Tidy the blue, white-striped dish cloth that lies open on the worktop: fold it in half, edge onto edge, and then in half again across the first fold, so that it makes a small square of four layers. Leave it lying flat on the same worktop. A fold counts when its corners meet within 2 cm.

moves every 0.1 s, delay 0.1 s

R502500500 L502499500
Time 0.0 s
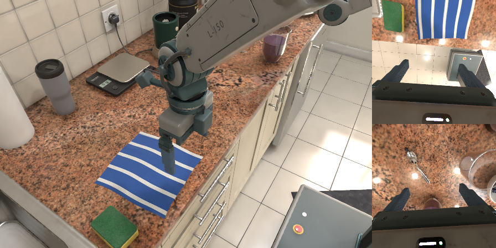C545 R557624540500600500556500583110e628603494 L500616348500600500556500583110e545496302

hold
L500498498500501501500
L497496496500502502500
L493494492500504502500
L489491488501505503500
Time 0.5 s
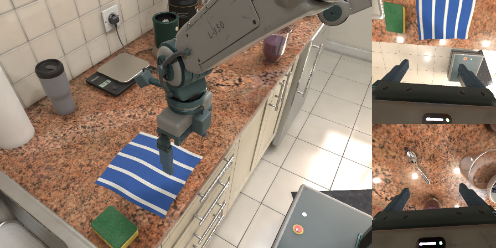C545 R558624540500600500556500583110e628604494 L499615347499600500558501581110e546497300

L485489484501507504500
L482487479501508505500
L480486475500510506500
L479486472500511507500
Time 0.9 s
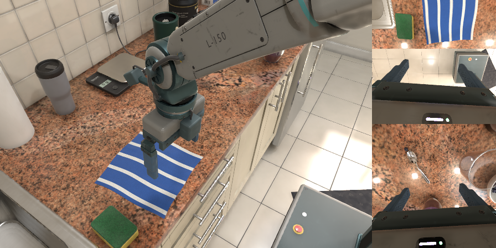C545 R558624540500600500556500583110e628604494 L492611340493600502566503575110e550502290

L478487469499511507500
L478489466499512507500
L479492464498513507500
L481495463498513507500
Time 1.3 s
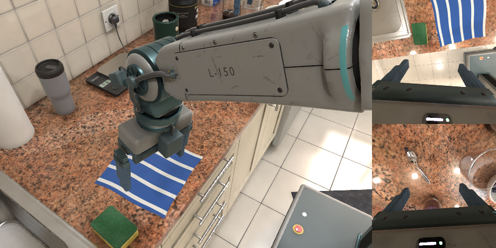C545 R558624540500600500556500583110e628603494 L483607328485599503576510564110e557514276

L483499464497513506500
L485504465497514505500
L487510468497514504500e510558488
L489516474497515502500e510557492
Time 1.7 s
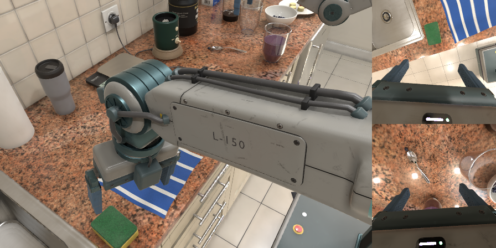C545 R558624540500600500556500583110e628603494 L475608315479598504586516549110e563537267

L491520479497515502500e505560499
L493525488497516501500
L494528497498517499500
L496532507498517498500
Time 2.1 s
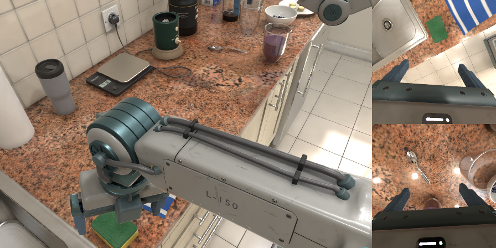C545 R558624540500600500556500583110e628603494 L471617310480598505594518530110e565558268

L496533517499518497500
R501500501 L496531527499519496500
L496529536500520495500
L497526544500520495500
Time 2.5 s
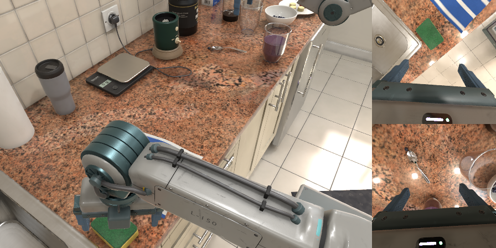C545 R557624540500600500556500583110e628603494 L469628318487599508599513507110e562582282

L498522549501520495500
L499517552501520495500
L500513553502520495500
L501509554502519495500
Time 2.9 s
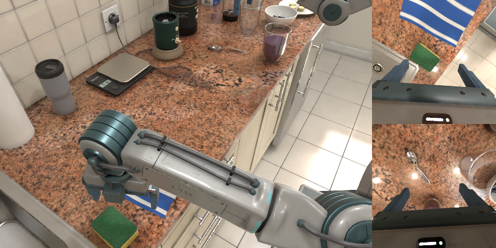C545 R557624540500600500556500583110e628603494 L468636336496599512598506481110e556597302

L502504552502518496500
L503501549501517497500
L503499545501515497500
L504497539501513497500
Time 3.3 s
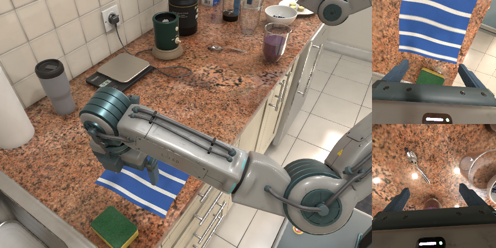C545 R557624540500600500556500583110e628603494 L468637354504599514592502460110e551602319

L503496533501511498500
L503496525501509499500
L503497518501506499500
L503498509
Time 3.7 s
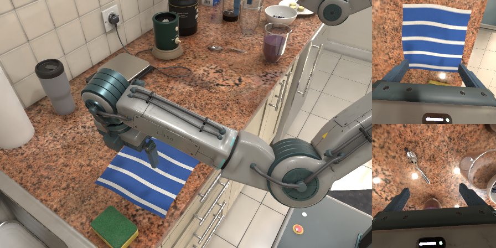C545 R557624540500600500556500583110e628603494 L469636364509599515586500449110e548603329

hold
L502499501
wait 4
L503498500
hold
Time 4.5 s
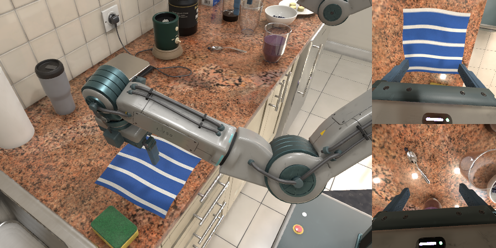C545 R557624540500600500556500583110e628603494 L469636365509598515586500449110e548603330

L503498500
L503499501500501500500
L502499501
hold
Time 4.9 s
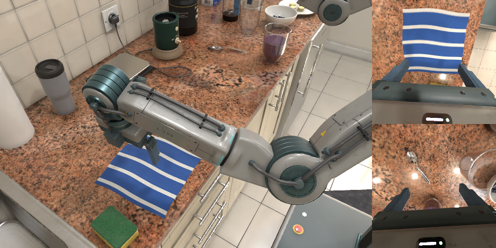C545 R557624540500600500556500583110e628603494 L469636365509598515586500448110e548603329

R501500500500500500495
R501502497499496501500 L503502502501499500500
R499505492499491502488 L504506504502499499500
R498508488498486502500 L505510506503499498500
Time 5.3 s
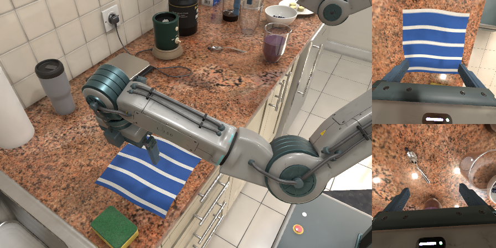C545 R557624539500600499554501584110e628604493 L469636366509598515586500449110e549603329

R497510484497482503489 L506513507504500498500
R497511482497480503500 L506514507504499498500
R497511481497479503493 L506515508504499498500
R497510481498479504500 L506514508504499498500
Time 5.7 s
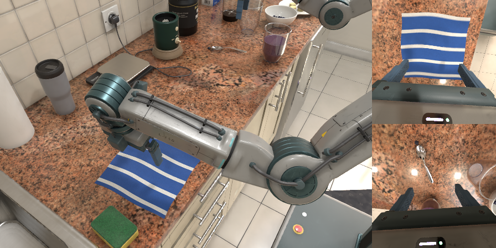C545 R556628533497600496534505594084e629607490 L471641368512597520586500449110e550605330

R497510482498479504493 L506514507504499498500
R497510482497479504500 L506514507504499498500
R497510481497479504493 L505513507504499498500
R497510481498480505500 L505513507505499498500
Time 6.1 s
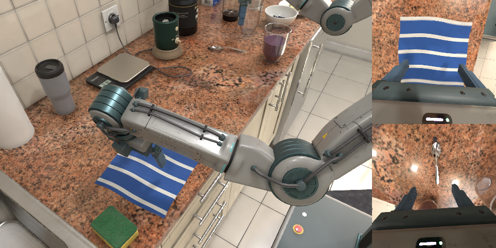C545 R554632527494599492507509599070e630610486 L472647371514596525587500450110e551606331

R497510481498480505493 L505513506505499498500
R498509481498480505500 L505513505504499498500
R499509480498479505492 L505512505504500498500
R499508480498479506500 L504512505504500498500
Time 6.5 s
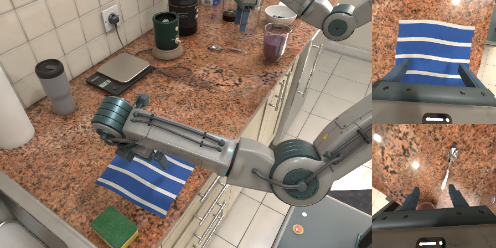C545 R552635519491599487481511597056e631613482 L473652373517594531587500451110e552607331

R498508481498479506493 L504512505504499498500
R498508481498480506500 L504511504504499497500
R498508481498480507493 L504511504504499498500
R499507480499480507500 L504511504504499498500
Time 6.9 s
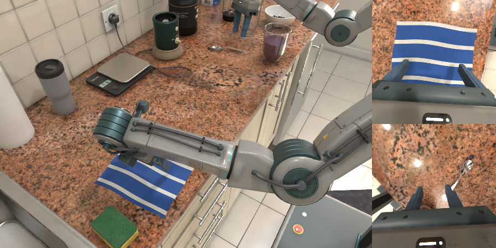C545 R551638512487598482455511589042e632615478 L474656374520591536588500452110e552608332

R500507480499480507496 L504511503
R500506482499482506500 L503510502
R500505485499485506500 L502508501
R500504489499489504500 L502505501
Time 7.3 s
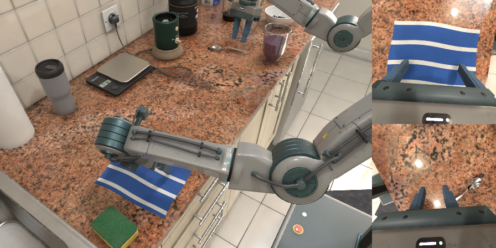C545 R550641505484596477434507575038e633618473 L475661375521590539588500453110e552608333

R501502493499493503496 L502503501
R501501495500495502500 L502502501
R501501495500495502500 L502502500
R501501495500495502500 L502502500
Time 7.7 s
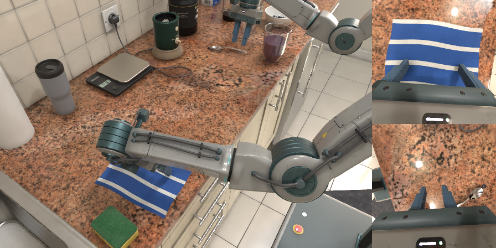C545 R550642502483595475427505568034e634619472 L475662376521590538588500453110e552608333

R501501495499495503496 L502502500
R501502495499495503500 L502502500
R501502496500495502500 L502502500
R501502496500495502500
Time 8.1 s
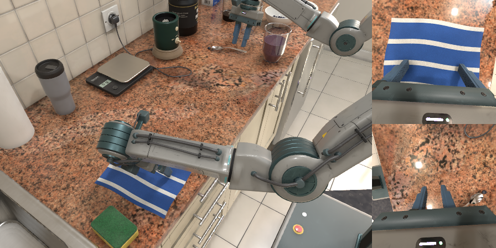C545 R550642500482595473422503563030e634619471 L475663375521590538588500453110e552609334

R501501495500495502497 L502501501
R501501495500495502500 L502502500
R501501495500496502500 L502503500
R501501497500497502500
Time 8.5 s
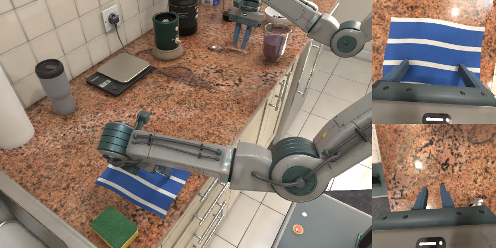C545 R550643498481594472418501558027e634620470 L475664375521590539588500453110e552609334

hold
hold
L509502513
L517502526500501500500
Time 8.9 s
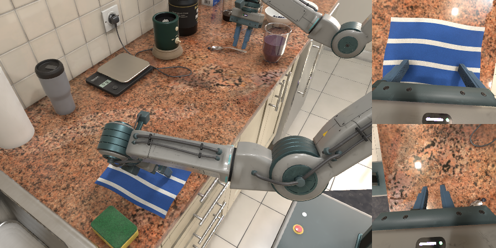C545 R550643498480594472417500556027e635620469 L475664376521590538588500453110e553609334

L525502540
L530502548500502500500
L532502552
L533502553500502500500
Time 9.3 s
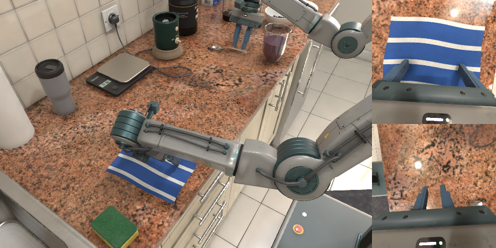C545 R550643498480594472417500556027e635620469 L483664389521590538587500451110e558615340

L533502553
L533502553501502500500
L533502553
L533502553501502500500
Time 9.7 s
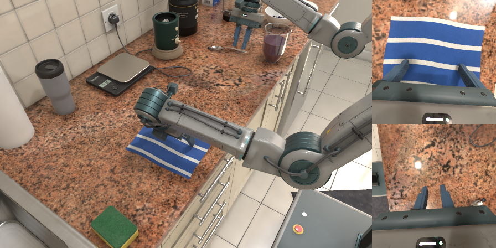C545 R550643498480594472417500556027e635620469 L494664408522590538586500450110e565621351

L533502553
L532502554500502500500
L532502554
L532502554
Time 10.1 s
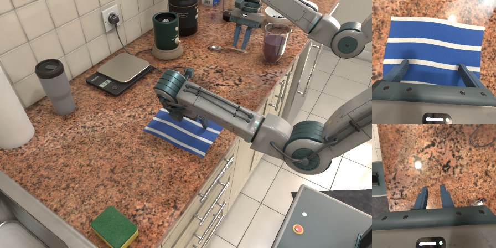C545 R550643498480594472417500556027e635620469 L505664427523590537585500448110e572625364

L533502553500501500500
L533502553500502500500
L533502553
L532502553500502500500
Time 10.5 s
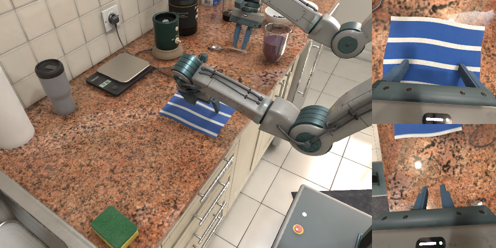C545 R550643498480594472417500556027e635620469 L516664445523590537584500446110e580625379

L532502552
L531502549500502500500
L527502542
L521500532500501500497
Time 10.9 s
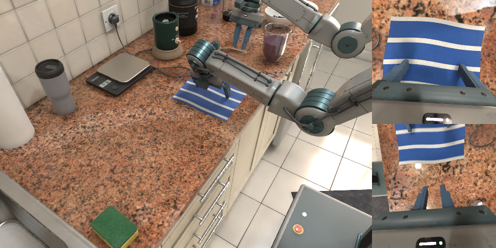C545 R550643498480594472417500556027e635620469 L527664463524590536583500444110e587623392

L510490515
L499478498500500500490
L487468480498500502466
L479465467497500503460
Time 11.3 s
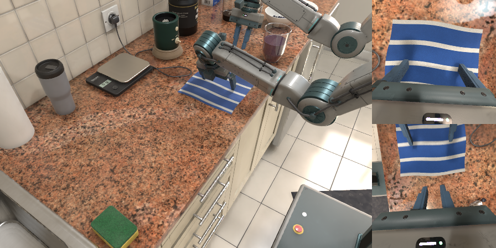C545 R550643498481594472417500556027e635620469 L529659468524590536583500444102e587622394

L475467460496500503461
L472472456496500502464
L471477456496500502500
L471481457496501502492
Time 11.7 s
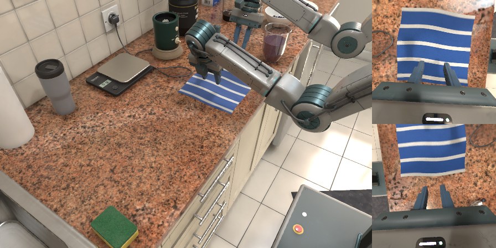C545 R550643498480594472417500556027e635620469 L519648453521592532583500444035e579622386

L476485464
L483490472498500501500
L491494483
hold
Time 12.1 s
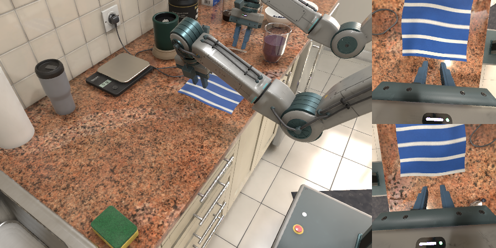C545 R550643498481594472417500556027e635620469 L510643440520594529583500444026e572621378

hold
hold
hold
hold
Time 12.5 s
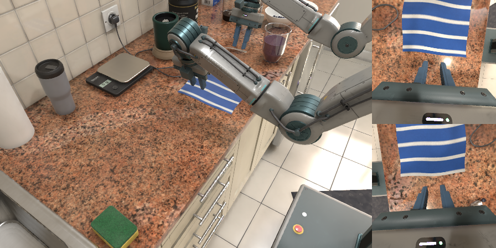C545 R550643498481594472417500556027e635620469 L510642439519594529583500444026e572621378

hold
R497509493499500501500 L505509506501500500500
R493518486497500501500 L509519511502500499500
R489531479496500502500 L514531516504500497500
R487537477495500504500 L514538518505500497500
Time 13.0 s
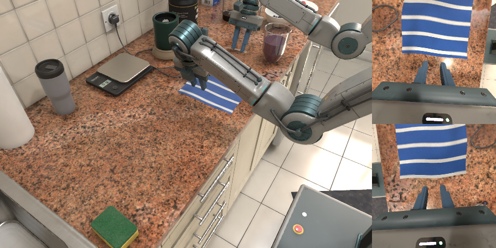C545 R548647494480593470417500556027e635621467 L511647442520593530583500444026e574622379

R489540480496500504500 L513540515505500497500
R492536486497500503500 L510536511
R497528493 L506528506502500499500
R500519497 L504519503
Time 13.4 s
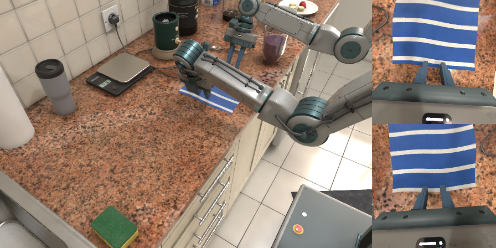C545 R543661488477591466417500556027e636622463 L515660447524591535583500444026e578624379

R501510499 L502510501
hold
L501502500
R501503500
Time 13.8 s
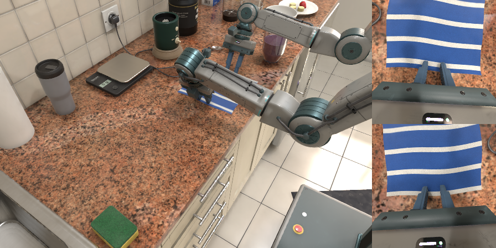C545 R543664487476591466417499556026e636622463 L516664447524590536583500444026e578624379

R501503500499500500490 L500502501499500500490
hold
hold
hold
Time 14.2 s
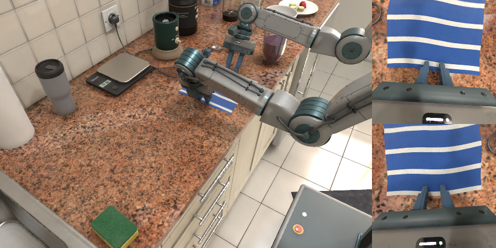C545 R543664487476590465417500556017e636622464 L516664447524591535583500444016e578624379

hold
hold
R501503501500500500492 L501502500500500500492
hold
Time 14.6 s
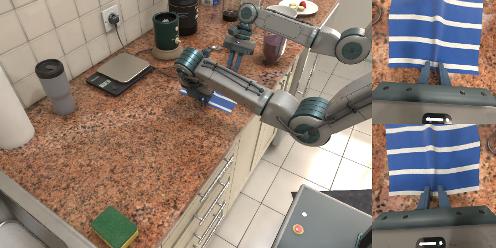C545 R543664487476590465417500556008e636622464 L516664447524591535583500444007e578624379

hold
hold
R501503500500500499495 L501502500500500500495
hold
hold
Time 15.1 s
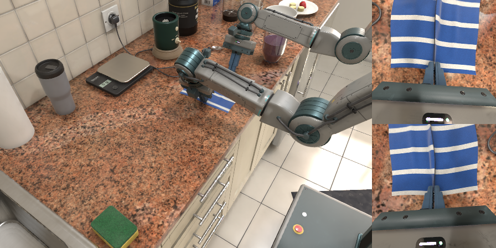C545 R543664487476591465417500556002e636622464 L516664447524590536583500444002e578624379

hold
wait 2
R500491501501500501500 L500490501500500501500
R499478501502500503500 L499477501501500503500
R494463502503500507500 L494462502505500506500
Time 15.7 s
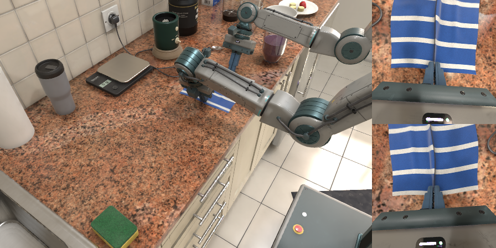C545 R543661487475591466417498556002e636622463 L515661447522590536583502444002e578624379

R490455503505500511500 L490455502508501509500
R482454505506500514500 L482454504511501511500
R475457507507500515500 L475457507511501511500
R467464511504499512500 L467464511509500508500
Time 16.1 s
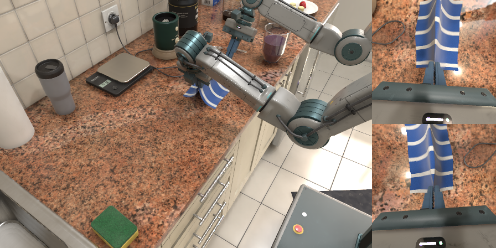C545 R537645489461588472419482555002e634621461 L509644448512588546581518445002e575623377

R463472515 L463472515506500504500
R461480519500500503500 L461481518
R462488520 L462488519
R469494517500500501500 L469493517
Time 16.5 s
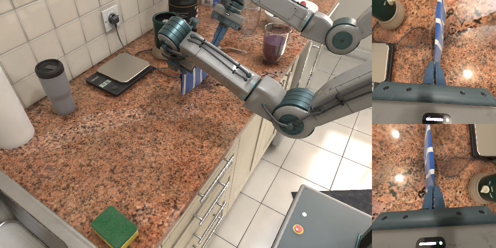C545 R522637495457586473420477555002e624612469 L494637455510585551580524445002e564614381

R478497514 L477496513
R489499508 L488498508
R497499504
hold
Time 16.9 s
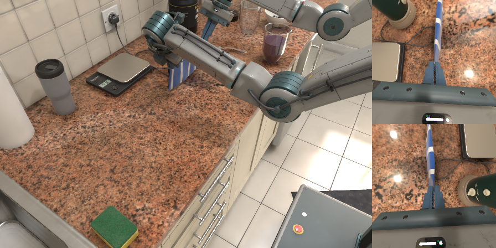C545 R515636498456586473420476554002e620606473 L488636458509586551580524446002e559608385

L502500500500500501500
hold
hold
hold
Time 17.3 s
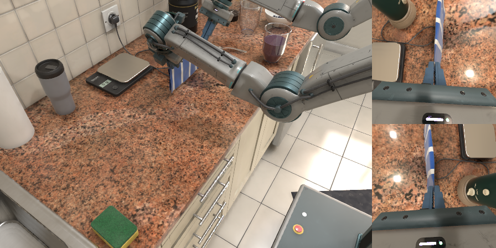C545 R516636498456586473420476554002e620606473 L488636458509586551580524446002e560608385

hold
R503500501 L502500501
hold
hold
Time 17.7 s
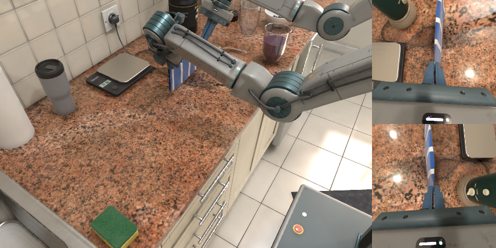C545 R516636499456586473420476554002e620606473 L488636458509586551580524446002e560608385

hold
hold
hold
hold
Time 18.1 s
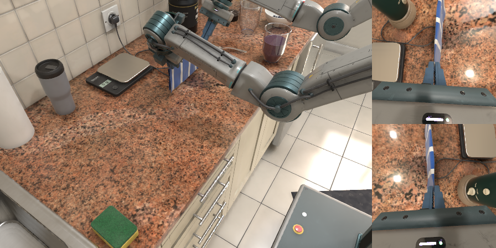C545 R516636499456586473420476554002e620606473 L488636458509586551580524446002e560608385

R502499500
hold
hold
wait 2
R510503495 L510503494
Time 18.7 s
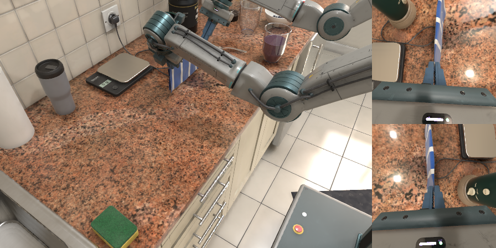C545 R516636499456586473420476554002e620606473 L488636458509586551580524446002e560608385

R519506489 L519506488
R529511482499500500500 L529511481500500499500
R535514478497500498500 L534513478499500497500
R537520477495500495500 L536519477497501494500
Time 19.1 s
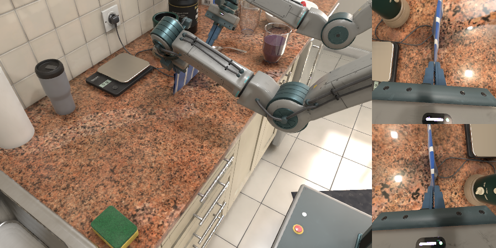C545 R524640493457586472420477555002e627614467 L496640452510586551581523446002e566616379

R535525478493499493500 L535525478496501491500
R532530480492499491500 L532530480495501489500
R530533481492500491500 L530533481494500489500
R528534482493500491500 L528534482494500490500
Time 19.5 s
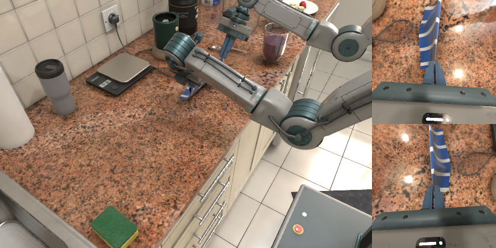C545 R536650485465587464418490556002e633621462 L508650445520587546582510444002e572623374

R526533484494500493500 L526533483495500491500
R522528487496500495500 L522528487497500494500
R516522491498500497518 L516521491498500497518
R509513495 L509513495
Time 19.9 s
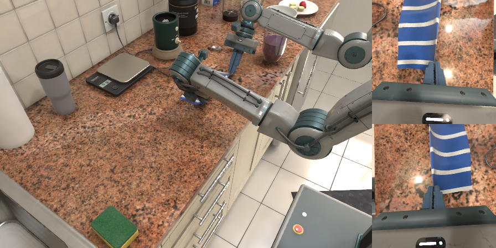C545 R544660480471587459417499556002e638625459 L516660439528586542583501444002e577626370

hold
R502501500
hold
hold
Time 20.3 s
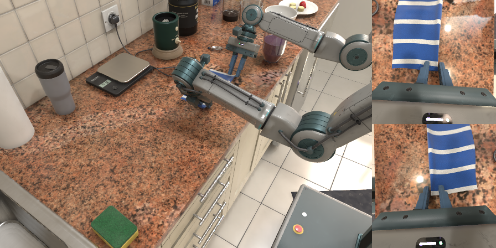C545 R544662479472587459417500556020e639625458 L516662439528587541583500444020e578627369

R502498500 L502497500
R503491502 L501489499499498500500
R503484505 L500482498498495500500
R503481507 L499480499496489499504
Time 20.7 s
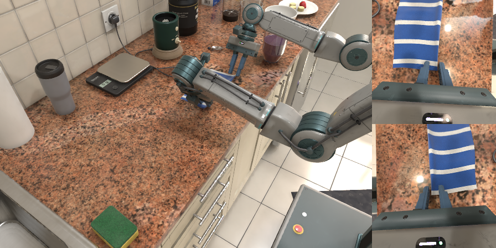C545 R545659480472587459417500556020e639625459 L516659438527587541584500446020e578627369

R502484507500500500504 L499483501494484499500
R502487508 L498487503493481498500
R502488509501500499508 L498489503493480498500
R502488510502500499500 L497489504493480499500
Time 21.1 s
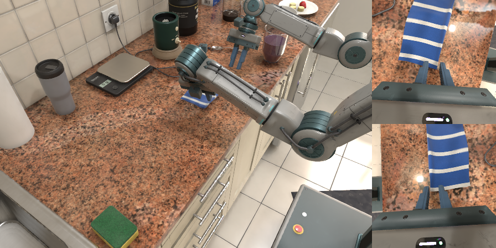C545 R545654483472587460417500556023e638624461 L515653439520590539594494466024e578627371

R502489510502500499509 L497490504492480499500
R502490510502500498500 L497490505492480499500
R502490511502500498504 L498490506492480498500
R501491511502500499500 L497491507493480499500
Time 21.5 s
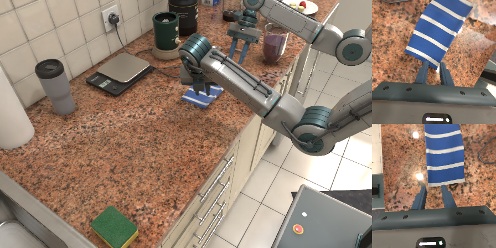C545 R545650486474589462417500556036e636623463 L513650440512593534599490492024e580626375

R501491511502500499503 L497491508493480499500
R502492511502500499500 L498492508492479499500
R502492512502500498504 L498492507492479499504
R501493513502500499500 L499494507492480498500
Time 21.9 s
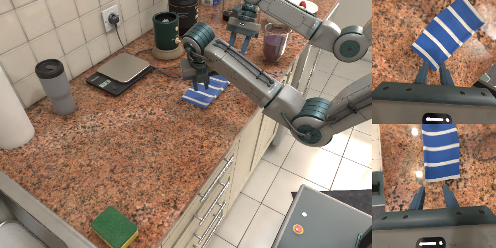C545 R545647490476590464417500556043e635621466 L512647443505596527598489519024e581625382

R501493513502500499504 L499494508492480499500
R501494512502500499500 L499494508492480499500
R501494511502500498504 L500495508492480499505
R501495511502500498500 L501495507493480498500
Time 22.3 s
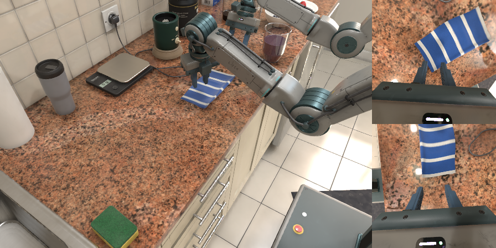C545 R545645495477591467417500556051e633619469 L511645446501598518589491544029e581622388

R502495510503500499503 L501496508493480499500
R502496510503500499500 L501497507493480499500
R502496510502500499504 L503497507492480499500
R501498509502500499500 L503497506492480499500
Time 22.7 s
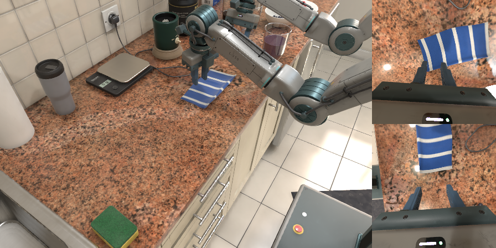C545 R545643498479593469417500556058e632618471 L511644448499600510575494566029e582619394

R501499508502500499500 L504498506493481499503
R502499507502500499500 L504499505494484499500
R502499505 L504499503495487499500
L503499502
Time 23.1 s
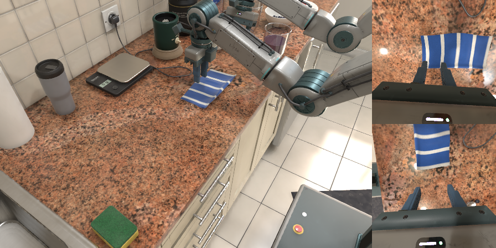C545 R545643501480594472417500556058e632617473 L512643450500600501559499581032e582617399

R502500501500500500505 L502500501499497500495
L501500500500499500500
hold
L502500500500500500506
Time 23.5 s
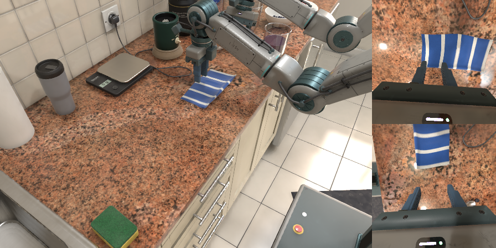C545 R545643501480594472417500556058e632617473 L512643450500600500556500583028e582616399

R501500500500500500505
R501500500500500500497
hold
hold
hold
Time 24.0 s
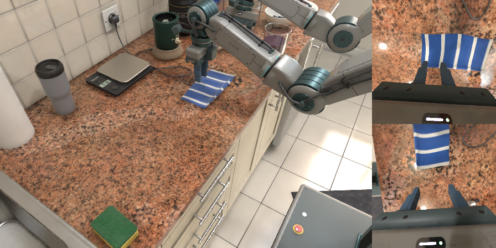C545 R545643501481594472417500556062e631617473 L512643450500600500556500583028e582616399

hold
hold
L497509497
L493520493501500499500
L489533490
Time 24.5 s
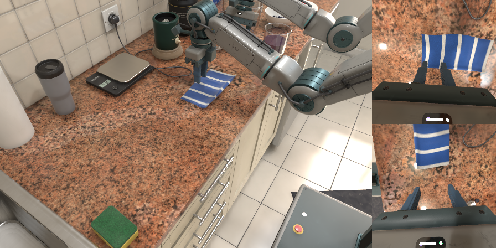C545 R545643501481594472417500556060e631617473 L511647449500600500556499583028e581617398

L488539490502500499500
L491540491502500499500
L495535495
L498526497
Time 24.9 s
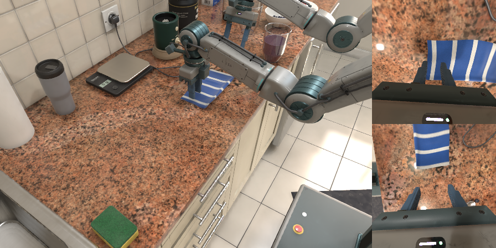C545 R545643501481594472417500556060e631617473 L507661446502600502556497583028e579619393

L500518499
L501509500
hold
hold
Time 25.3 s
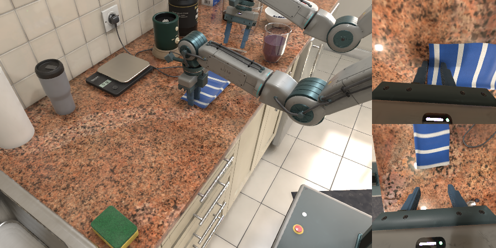C545 R545643501480594472417500556060e631617473 L506665446502600503556496583028e579619392

hold
L501503500500500500493
hold
hold
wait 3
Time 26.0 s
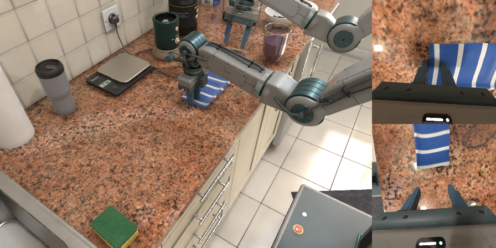C545 R545643501480594472417500556060e631617473 L506665446502600504556496583028e578619392

hold
hold
L502503500499500500491
hold
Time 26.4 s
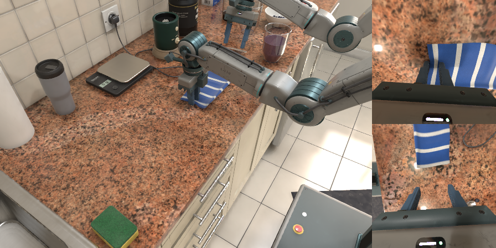C545 R545643501480594472417500556060e631617473 L506665446502600504556496583013e578619392

hold
hold
L501503500500500500495
hold
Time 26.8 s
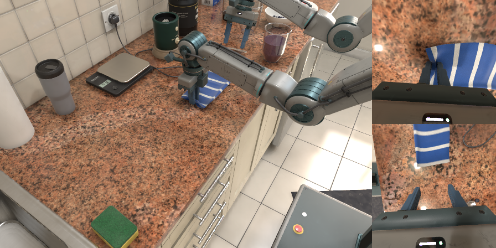C545 R545643501480594472417500556060e631617473 L506665446502600503556496583009e578619392

hold
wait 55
L502498499
L501491499
L501485499499500501500
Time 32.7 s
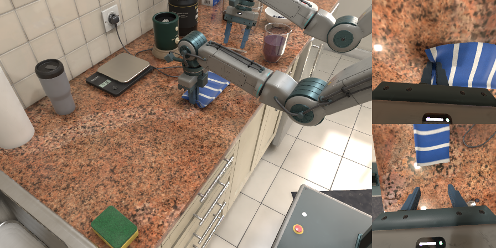C545 R545643501481594472417500556060e631617473 L506664446502600503556496583009e579619391

L500481499498500502500
L501483499498500502500
L501486499497500502500
L501492499
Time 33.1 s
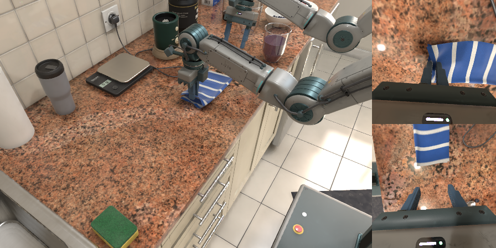C545 R545642501481594472417500556060e631617473 L506658445500600501556499583009e579618393

hold
hold
hold
hold
hold
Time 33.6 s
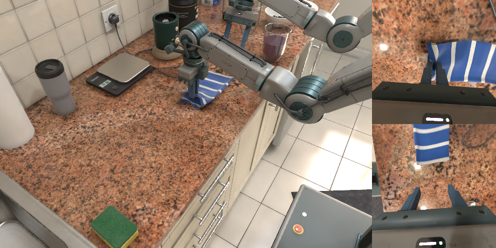C545 R545643501481594472417500556060e631617473 L506657445500600500556500583009e579618393

hold
L501505500
L500510499
L500514498
L500513498
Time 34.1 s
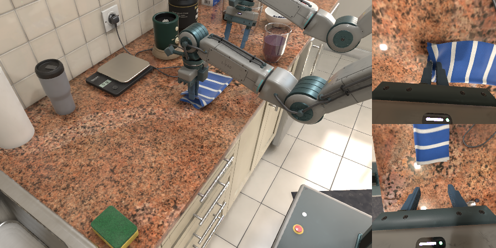C545 R545643501481594472417500556060e631617473 L505660444500600500556500583009e579619392

L501510499
L501507499500500500531
L501504500
hold
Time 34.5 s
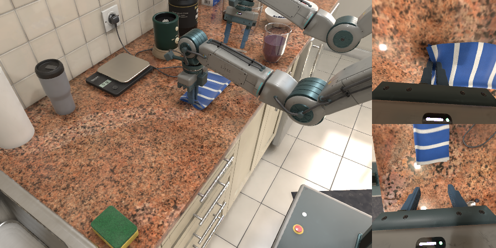C545 R545643501481594472417500556060e631617473 L505663444500600500556500583009e579619392

hold
hold
hold
hold
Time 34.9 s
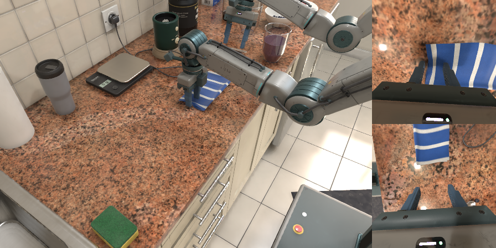C545 R545643501481594472417500556060e631617473 L505663444500600500556500583040e579619392

L501495500
L501490500
L501483499
L501480499
L501481499
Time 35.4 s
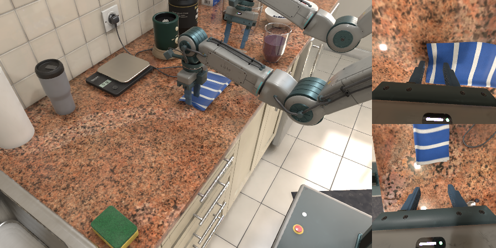C545 R545643501481594472417500556060e631617473 L505659444500600500556500583040e578619392

L501485500
hold
L501496501
hold
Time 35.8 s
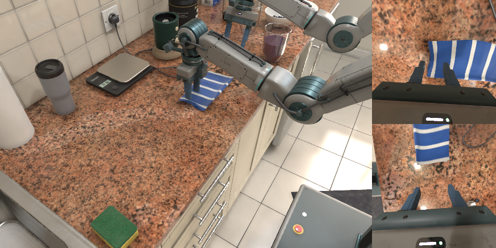C545 R545643501481594472417500556060e631617473 L505655444500600500556500583040e578618392

hold
L502500500
hold
hold
hold
L502499500
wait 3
L501509500502500499491
L501518499504500498500
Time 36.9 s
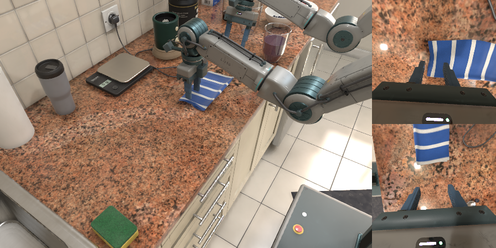C545 R545643501481594472417500556060e631617473 L505655444500600500556500583040e578618392

L501523498
L500522499502500499500
L501518500
R502500501 L501514500
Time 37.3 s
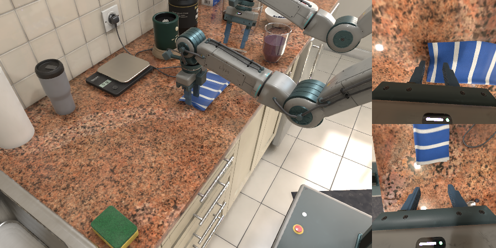C545 R545643501481594472417500556060e631617473 L505663443502600504556496583031e577619390

hold
hold
L502502500
L502502500500500500493
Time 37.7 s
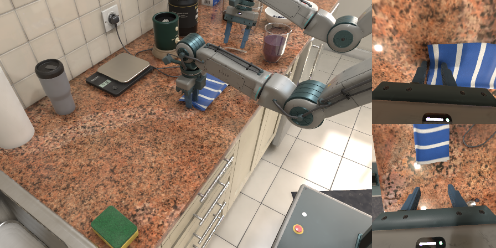C545 R545643501481594472417500556060e631617473 L505665443502600504556496583031e577619389

hold
hold
hold
hold
hold
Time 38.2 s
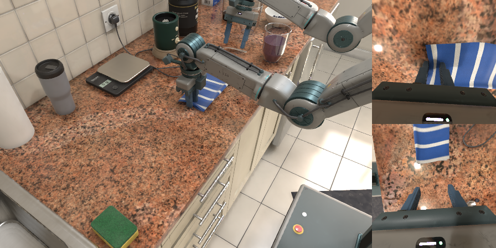C545 R545643501481594472417500556060e631617473 L505665443502600504556495583024e578620389

L501502500500500500493
L502502501
L503503502499500500494
L503503503
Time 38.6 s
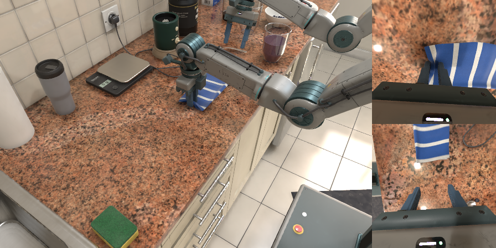C545 R545643501480594472417500556060e631617473 L505665443502600504556495583011e578619390

L504503503499500500497
L504503503
L504503503
L504503504
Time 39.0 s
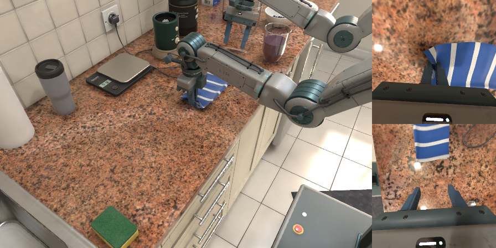C545 R545643501481594472417500556060e631617473 L505665444502600504556496583008e578619391

L504503504
L504503504
L504503504
L504503503
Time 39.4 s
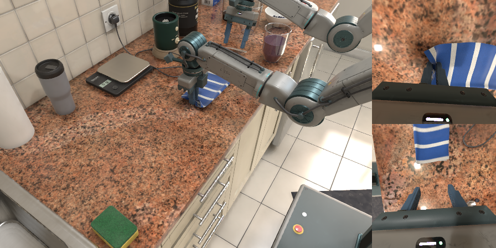C545 R545643501481594472417500556060e631617473 L506665445502600504556496583008e578619391

hold
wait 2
L502503500500500500507
L502503499
L501503499
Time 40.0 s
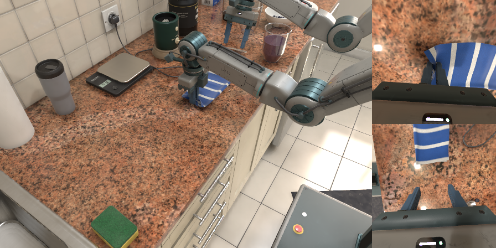C545 R545643501481594472417500556060e631617473 L506665446502600504556496583008e579619391

L501503498
L501503499
L501503499500500500497
L501503499500500500492
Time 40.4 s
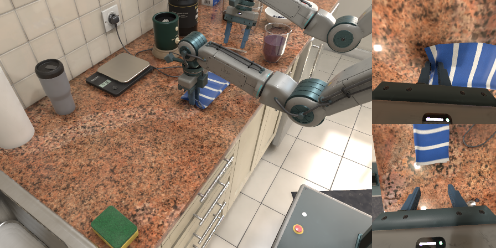C545 R545643501480594472417500556060e631617473 L506665445502600504556495583016e578619391

L501503499500500500492
hold
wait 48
L502503501
L503503502
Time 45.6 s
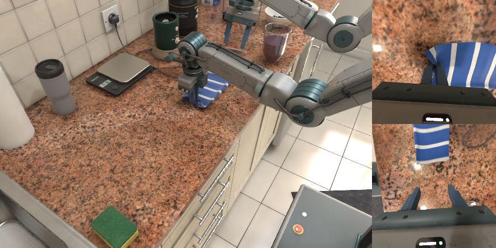C545 R545643501481594472417500556060e631617473 L506665445502600504556495583008e578619391

L504503503
hold
hold
L503504502
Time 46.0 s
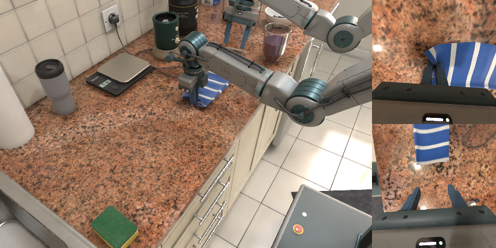C545 R545643501481594472417500556060e631617473 L507665446502600504556495583008e579619391

hold
hold
hold
L502497501
L502491500
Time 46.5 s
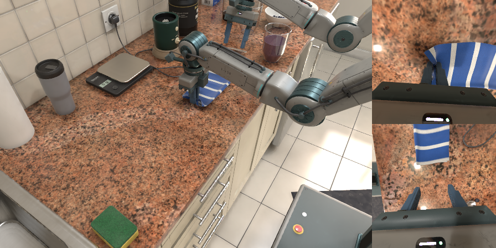C545 R545643501481594472417500556060e631617473 L507665446502600504556495583007e579619392

L501485500499500501500
L501482499498500501495
L501483498497500502500
L501486498497500502500
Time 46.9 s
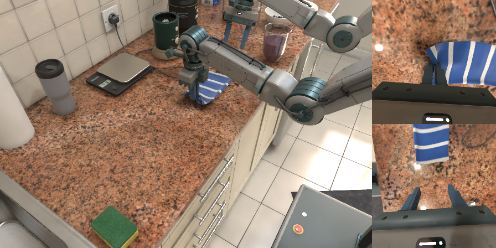C545 R545643501481594472417500556060e631617473 L507659446501600502556498583003e579619393

hold
hold
L501499500
hold
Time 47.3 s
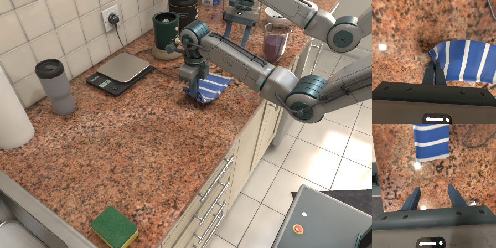C545 R545643501481594472417500556060e631617473 L506657445500600501556499583003e579618393

L501499500
hold
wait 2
L497495494
L492489486
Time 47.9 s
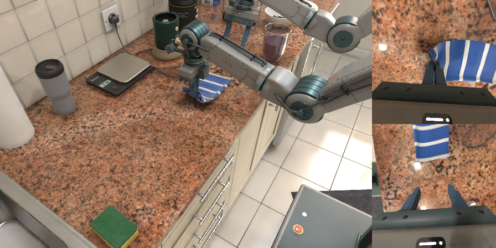C545 R545643501481594472417500556060e631617473 L506657445500600500556499583003e579618393

L486484478
L483482472
L480483468
L479484467
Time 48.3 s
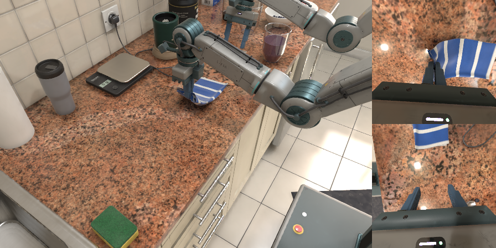C545 R545643501481594472417500556060e631617473 L500651435500600501556499583003e573618387

L480487468
L481489470
L485492474499500500500
L488494480
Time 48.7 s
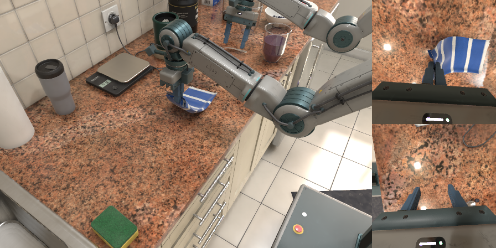C545 R545643501481594472417500556060e632617473 L492647424500600500556499583003e567617379

L494496489
hold
hold
hold
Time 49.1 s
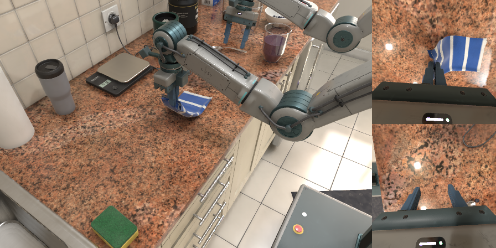C545 R545643501481594472417500556060e632617473 L490646421500600500556500583003e565616377

hold
L505494506498499502500
L509489513496499503500
L515486522493498505500
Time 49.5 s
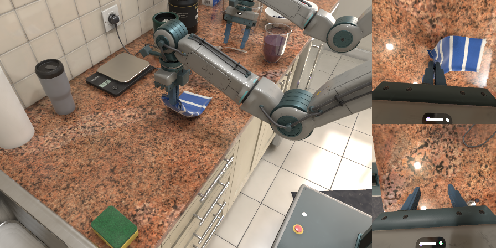C545 R545643501481594472417500556060e632617473 L491644423499600498555502583003e566616380

L519488527491497506500
L521495531489495507500
L521503532488495507500
L520512530488495507500
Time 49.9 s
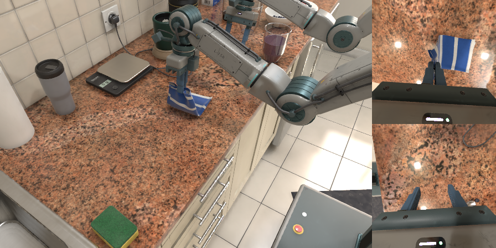C545 R545643501481594472417500556060e632617473 L498642434491599485550517585003e574615393

L518519528489496507500
L517526525490496506500
L515529523490497505500
L513530520491497505500
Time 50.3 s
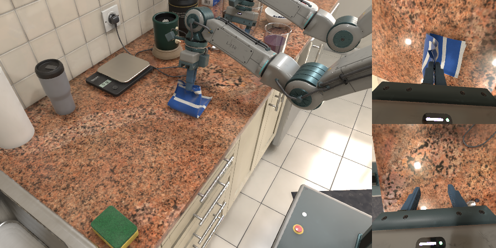C545 R545643501481594472417500556060e631617473 L504651443485595471544532584003e582614403

L511530517493498504500
L509526512495498503500
L506521507497499502500
L504512504
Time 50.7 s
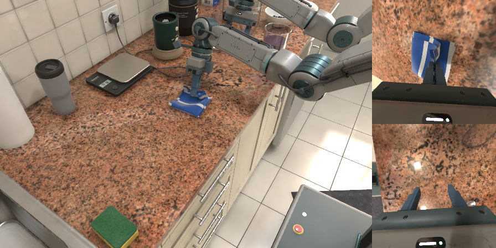C545 R545643501481594472417500556060e631617473 L506660448482591463540540582003e584612407

hold
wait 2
L502499500500500500521
hold
hold
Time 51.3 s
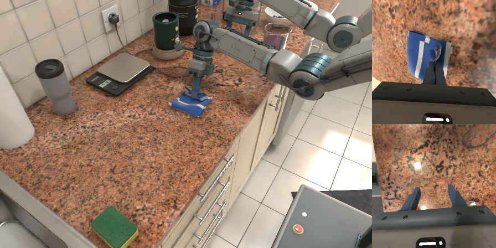C545 R545643501481594472417500556060e631617473 L507662448482591464540540582003e584612408

L501500500
hold
hold
L503497504502500500506
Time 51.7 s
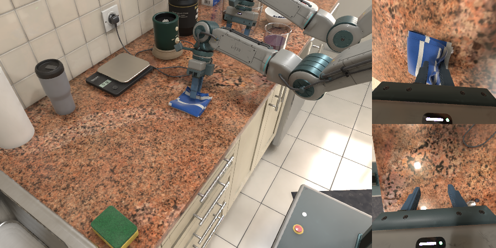C545 R545643501481594472417500556060e631617473 L507662448482591464540541582024e584612408

L506493510505500498500
L509489514509500496517
L508486514513500494500
L506485509515500492516
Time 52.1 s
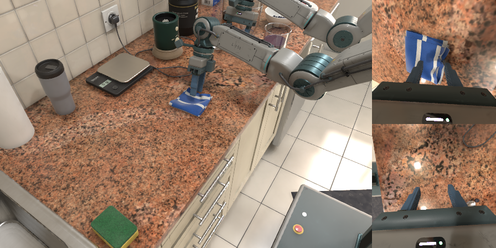C545 R545643501481594472417500556060e631617473 L509659452486595473542530586047e584612407

L503483503517500492500
L499479497517500492507
L496474490516500492500
L493470483513500493500
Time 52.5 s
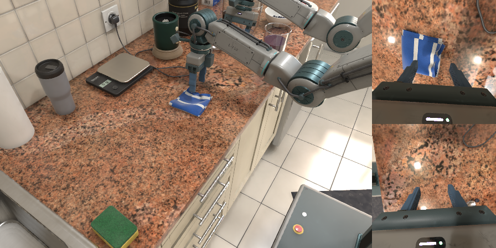C545 R545643501481594472417500556060e631617473 L508651452496600494544507590070e581614401

L490468476
L488468474504501501525
L488471477504504506500
L489476482505505508519
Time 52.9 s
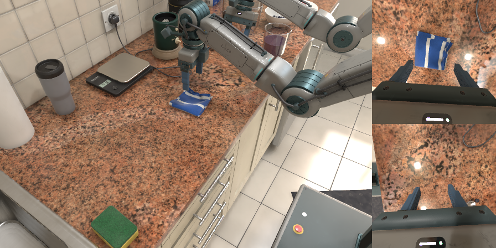C545 R545643501481594472417500556060e631617473 L504640443497600502546500589095e576616394

L491481486505505509500
L494486490504504507500
L498493495
hold
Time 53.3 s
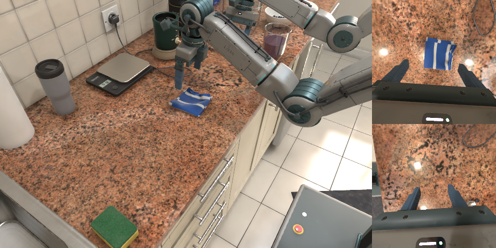C545 R545643501481594472417500556060e631617473 L501634439488599508550499586110e576618390

hold
hold
hold
L514506501499499499480
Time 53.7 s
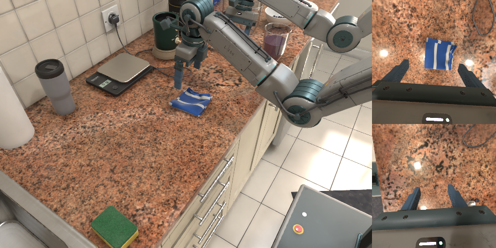C545 R545643501481594472417500556060e631617473 L501634439488599508550499586110e576618390

L527513501498498497460
L540524502497497496460
L545532502496497495460
L545540502496496493460
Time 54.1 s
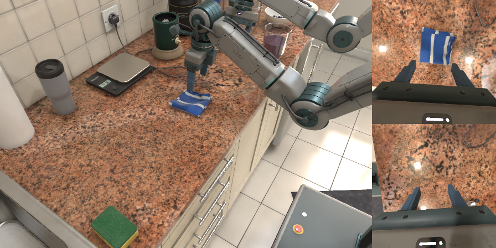C545 R545643501481594472417500556060e631617473 L512642440493600505548499588070e586623391

L539545501496496492460
L527545501497497494460
L516540502498498497460
L505528504499499499462
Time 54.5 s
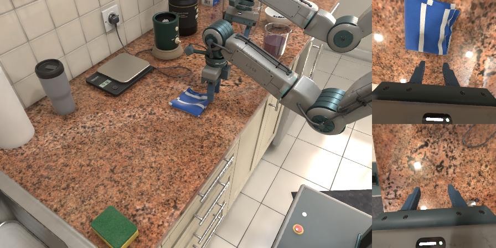C545 R545643501481594472417500556060e631617473 L523658440500600500544500590020e595627390

L498516505
L494507505
L493502504
L493500504
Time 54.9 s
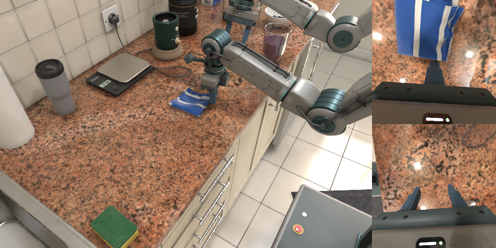C545 R545643501481594472417500556060e631617473 L521662442501600500544500590000e594627390

L494499504
hold
hold
hold
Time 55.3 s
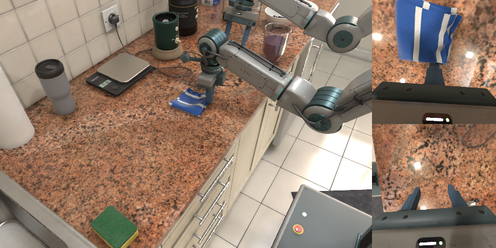C545 R545643501481594472417500556060e631617473 L520662442501600500544500590000e592626391

L505490500
L506480500
L500471508
L490469518
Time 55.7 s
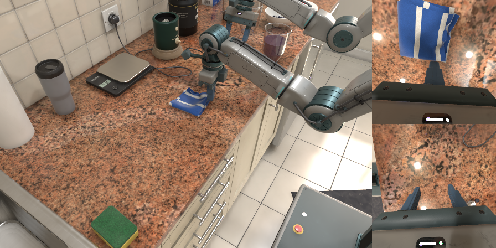C545 R545643501481594472417500556060e631617473 L520656443500600500544500590000e592625392

L478474528
L472485533
L470501533
L472514531
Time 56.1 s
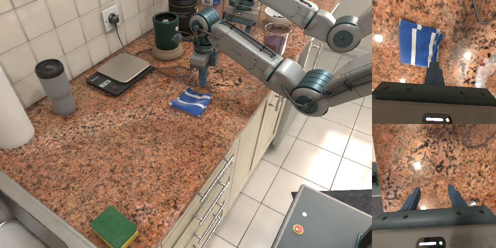C545 R545643501481594472417500556060e631617473 L511650454501600500544500590000e581615401

L478526523
L486532515
L494529507
L499521503
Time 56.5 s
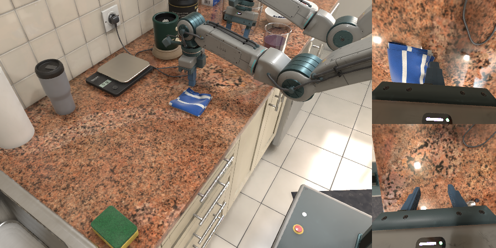C545 R545643501481594472417500556060e631617473 L504660461501600500544500590000e574608404

L501514501
L502511501
L501507501
hold
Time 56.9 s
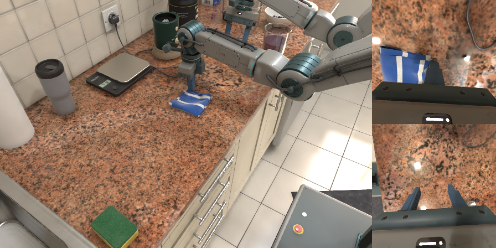C545 R545643501481594472417500556060e631617473 L504664461500600500544500590000e574608404

L500503502
L499502502
L498502502
L497502502
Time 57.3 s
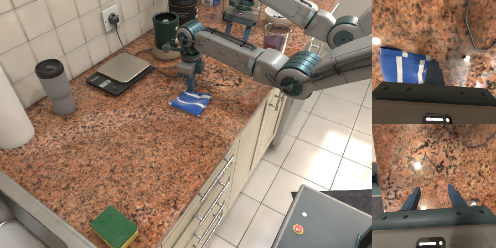C545 R545643501481594472417500556060e631617473 L503664462500600500544500590000e573607404

L498502502
L498502502
hold
hold
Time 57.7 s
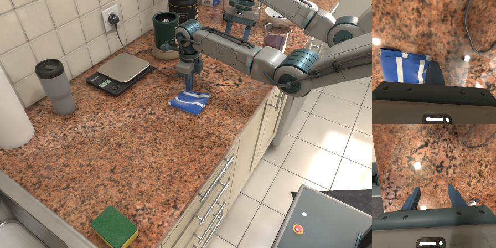C545 R545643501481594472417500556060e631617473 L502664462500600500544500590000e572606405

hold
L502500500
L502496500
L502486499
L502475496500501501538
L502464488501502503500
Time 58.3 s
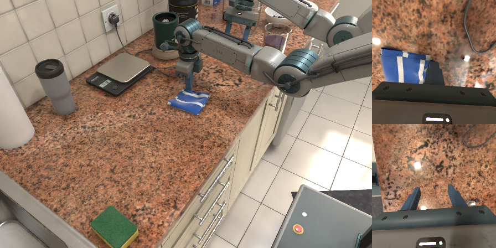C545 R545643501481594472417500556060e631617473 L502662462500600500544500590000e573607404

L501458480503503505540
L500457471504503506540
L499459466504503506540
L499464463503503505540
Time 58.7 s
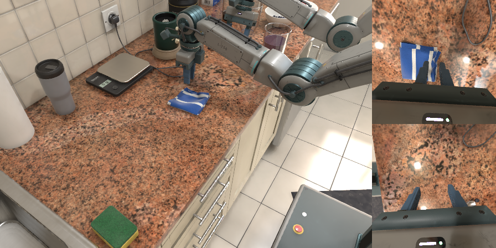C545 R545643501481594472417500556060e631617473 L502647454494600504547499588044e576614398

L499469463502503504540
L499476469501502503537
L500482475501502502500
L501489486
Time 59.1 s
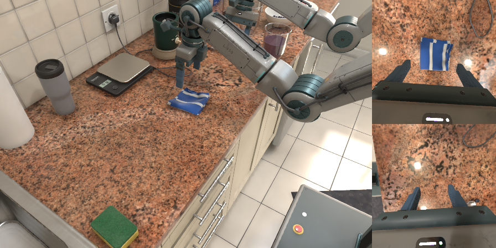C545 R545643501481594472417500556060e631617473 L501636442489599508550499587110e576618391

L501495494
hold
L501500500
hold
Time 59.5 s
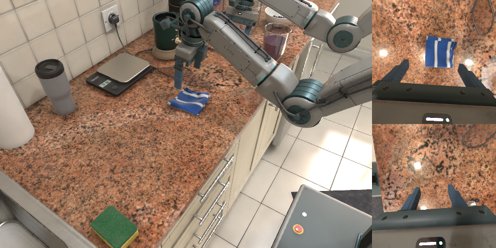C545 R545643501481594472417500556060e631617473 L501634439489599508550498586110e576618390

hold
L502499500500500501500
hold
hold
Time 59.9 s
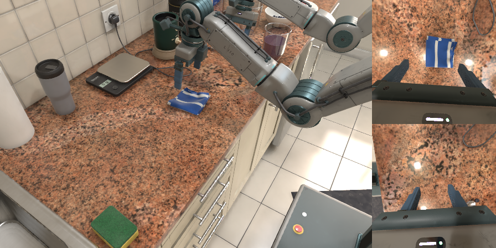C545 R545643501481594472417500556060e631617473 L501634439488599508550499586110e576618390

hold
hold
hold
hold
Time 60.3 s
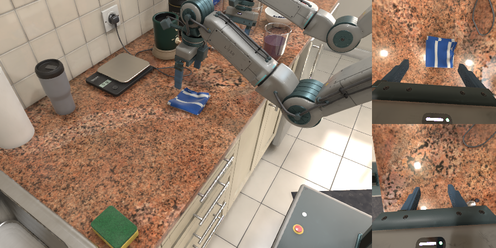C545 R545643501481594472417500556060e631617473 L501634439488599508550499586110e576618390

hold
hold
hold
hold
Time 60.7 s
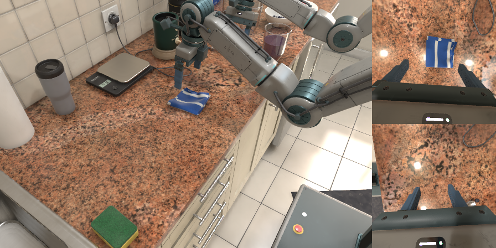C545 R545643501481594472417500556060e631617473 L501634439488599508550499586110e576618390

done
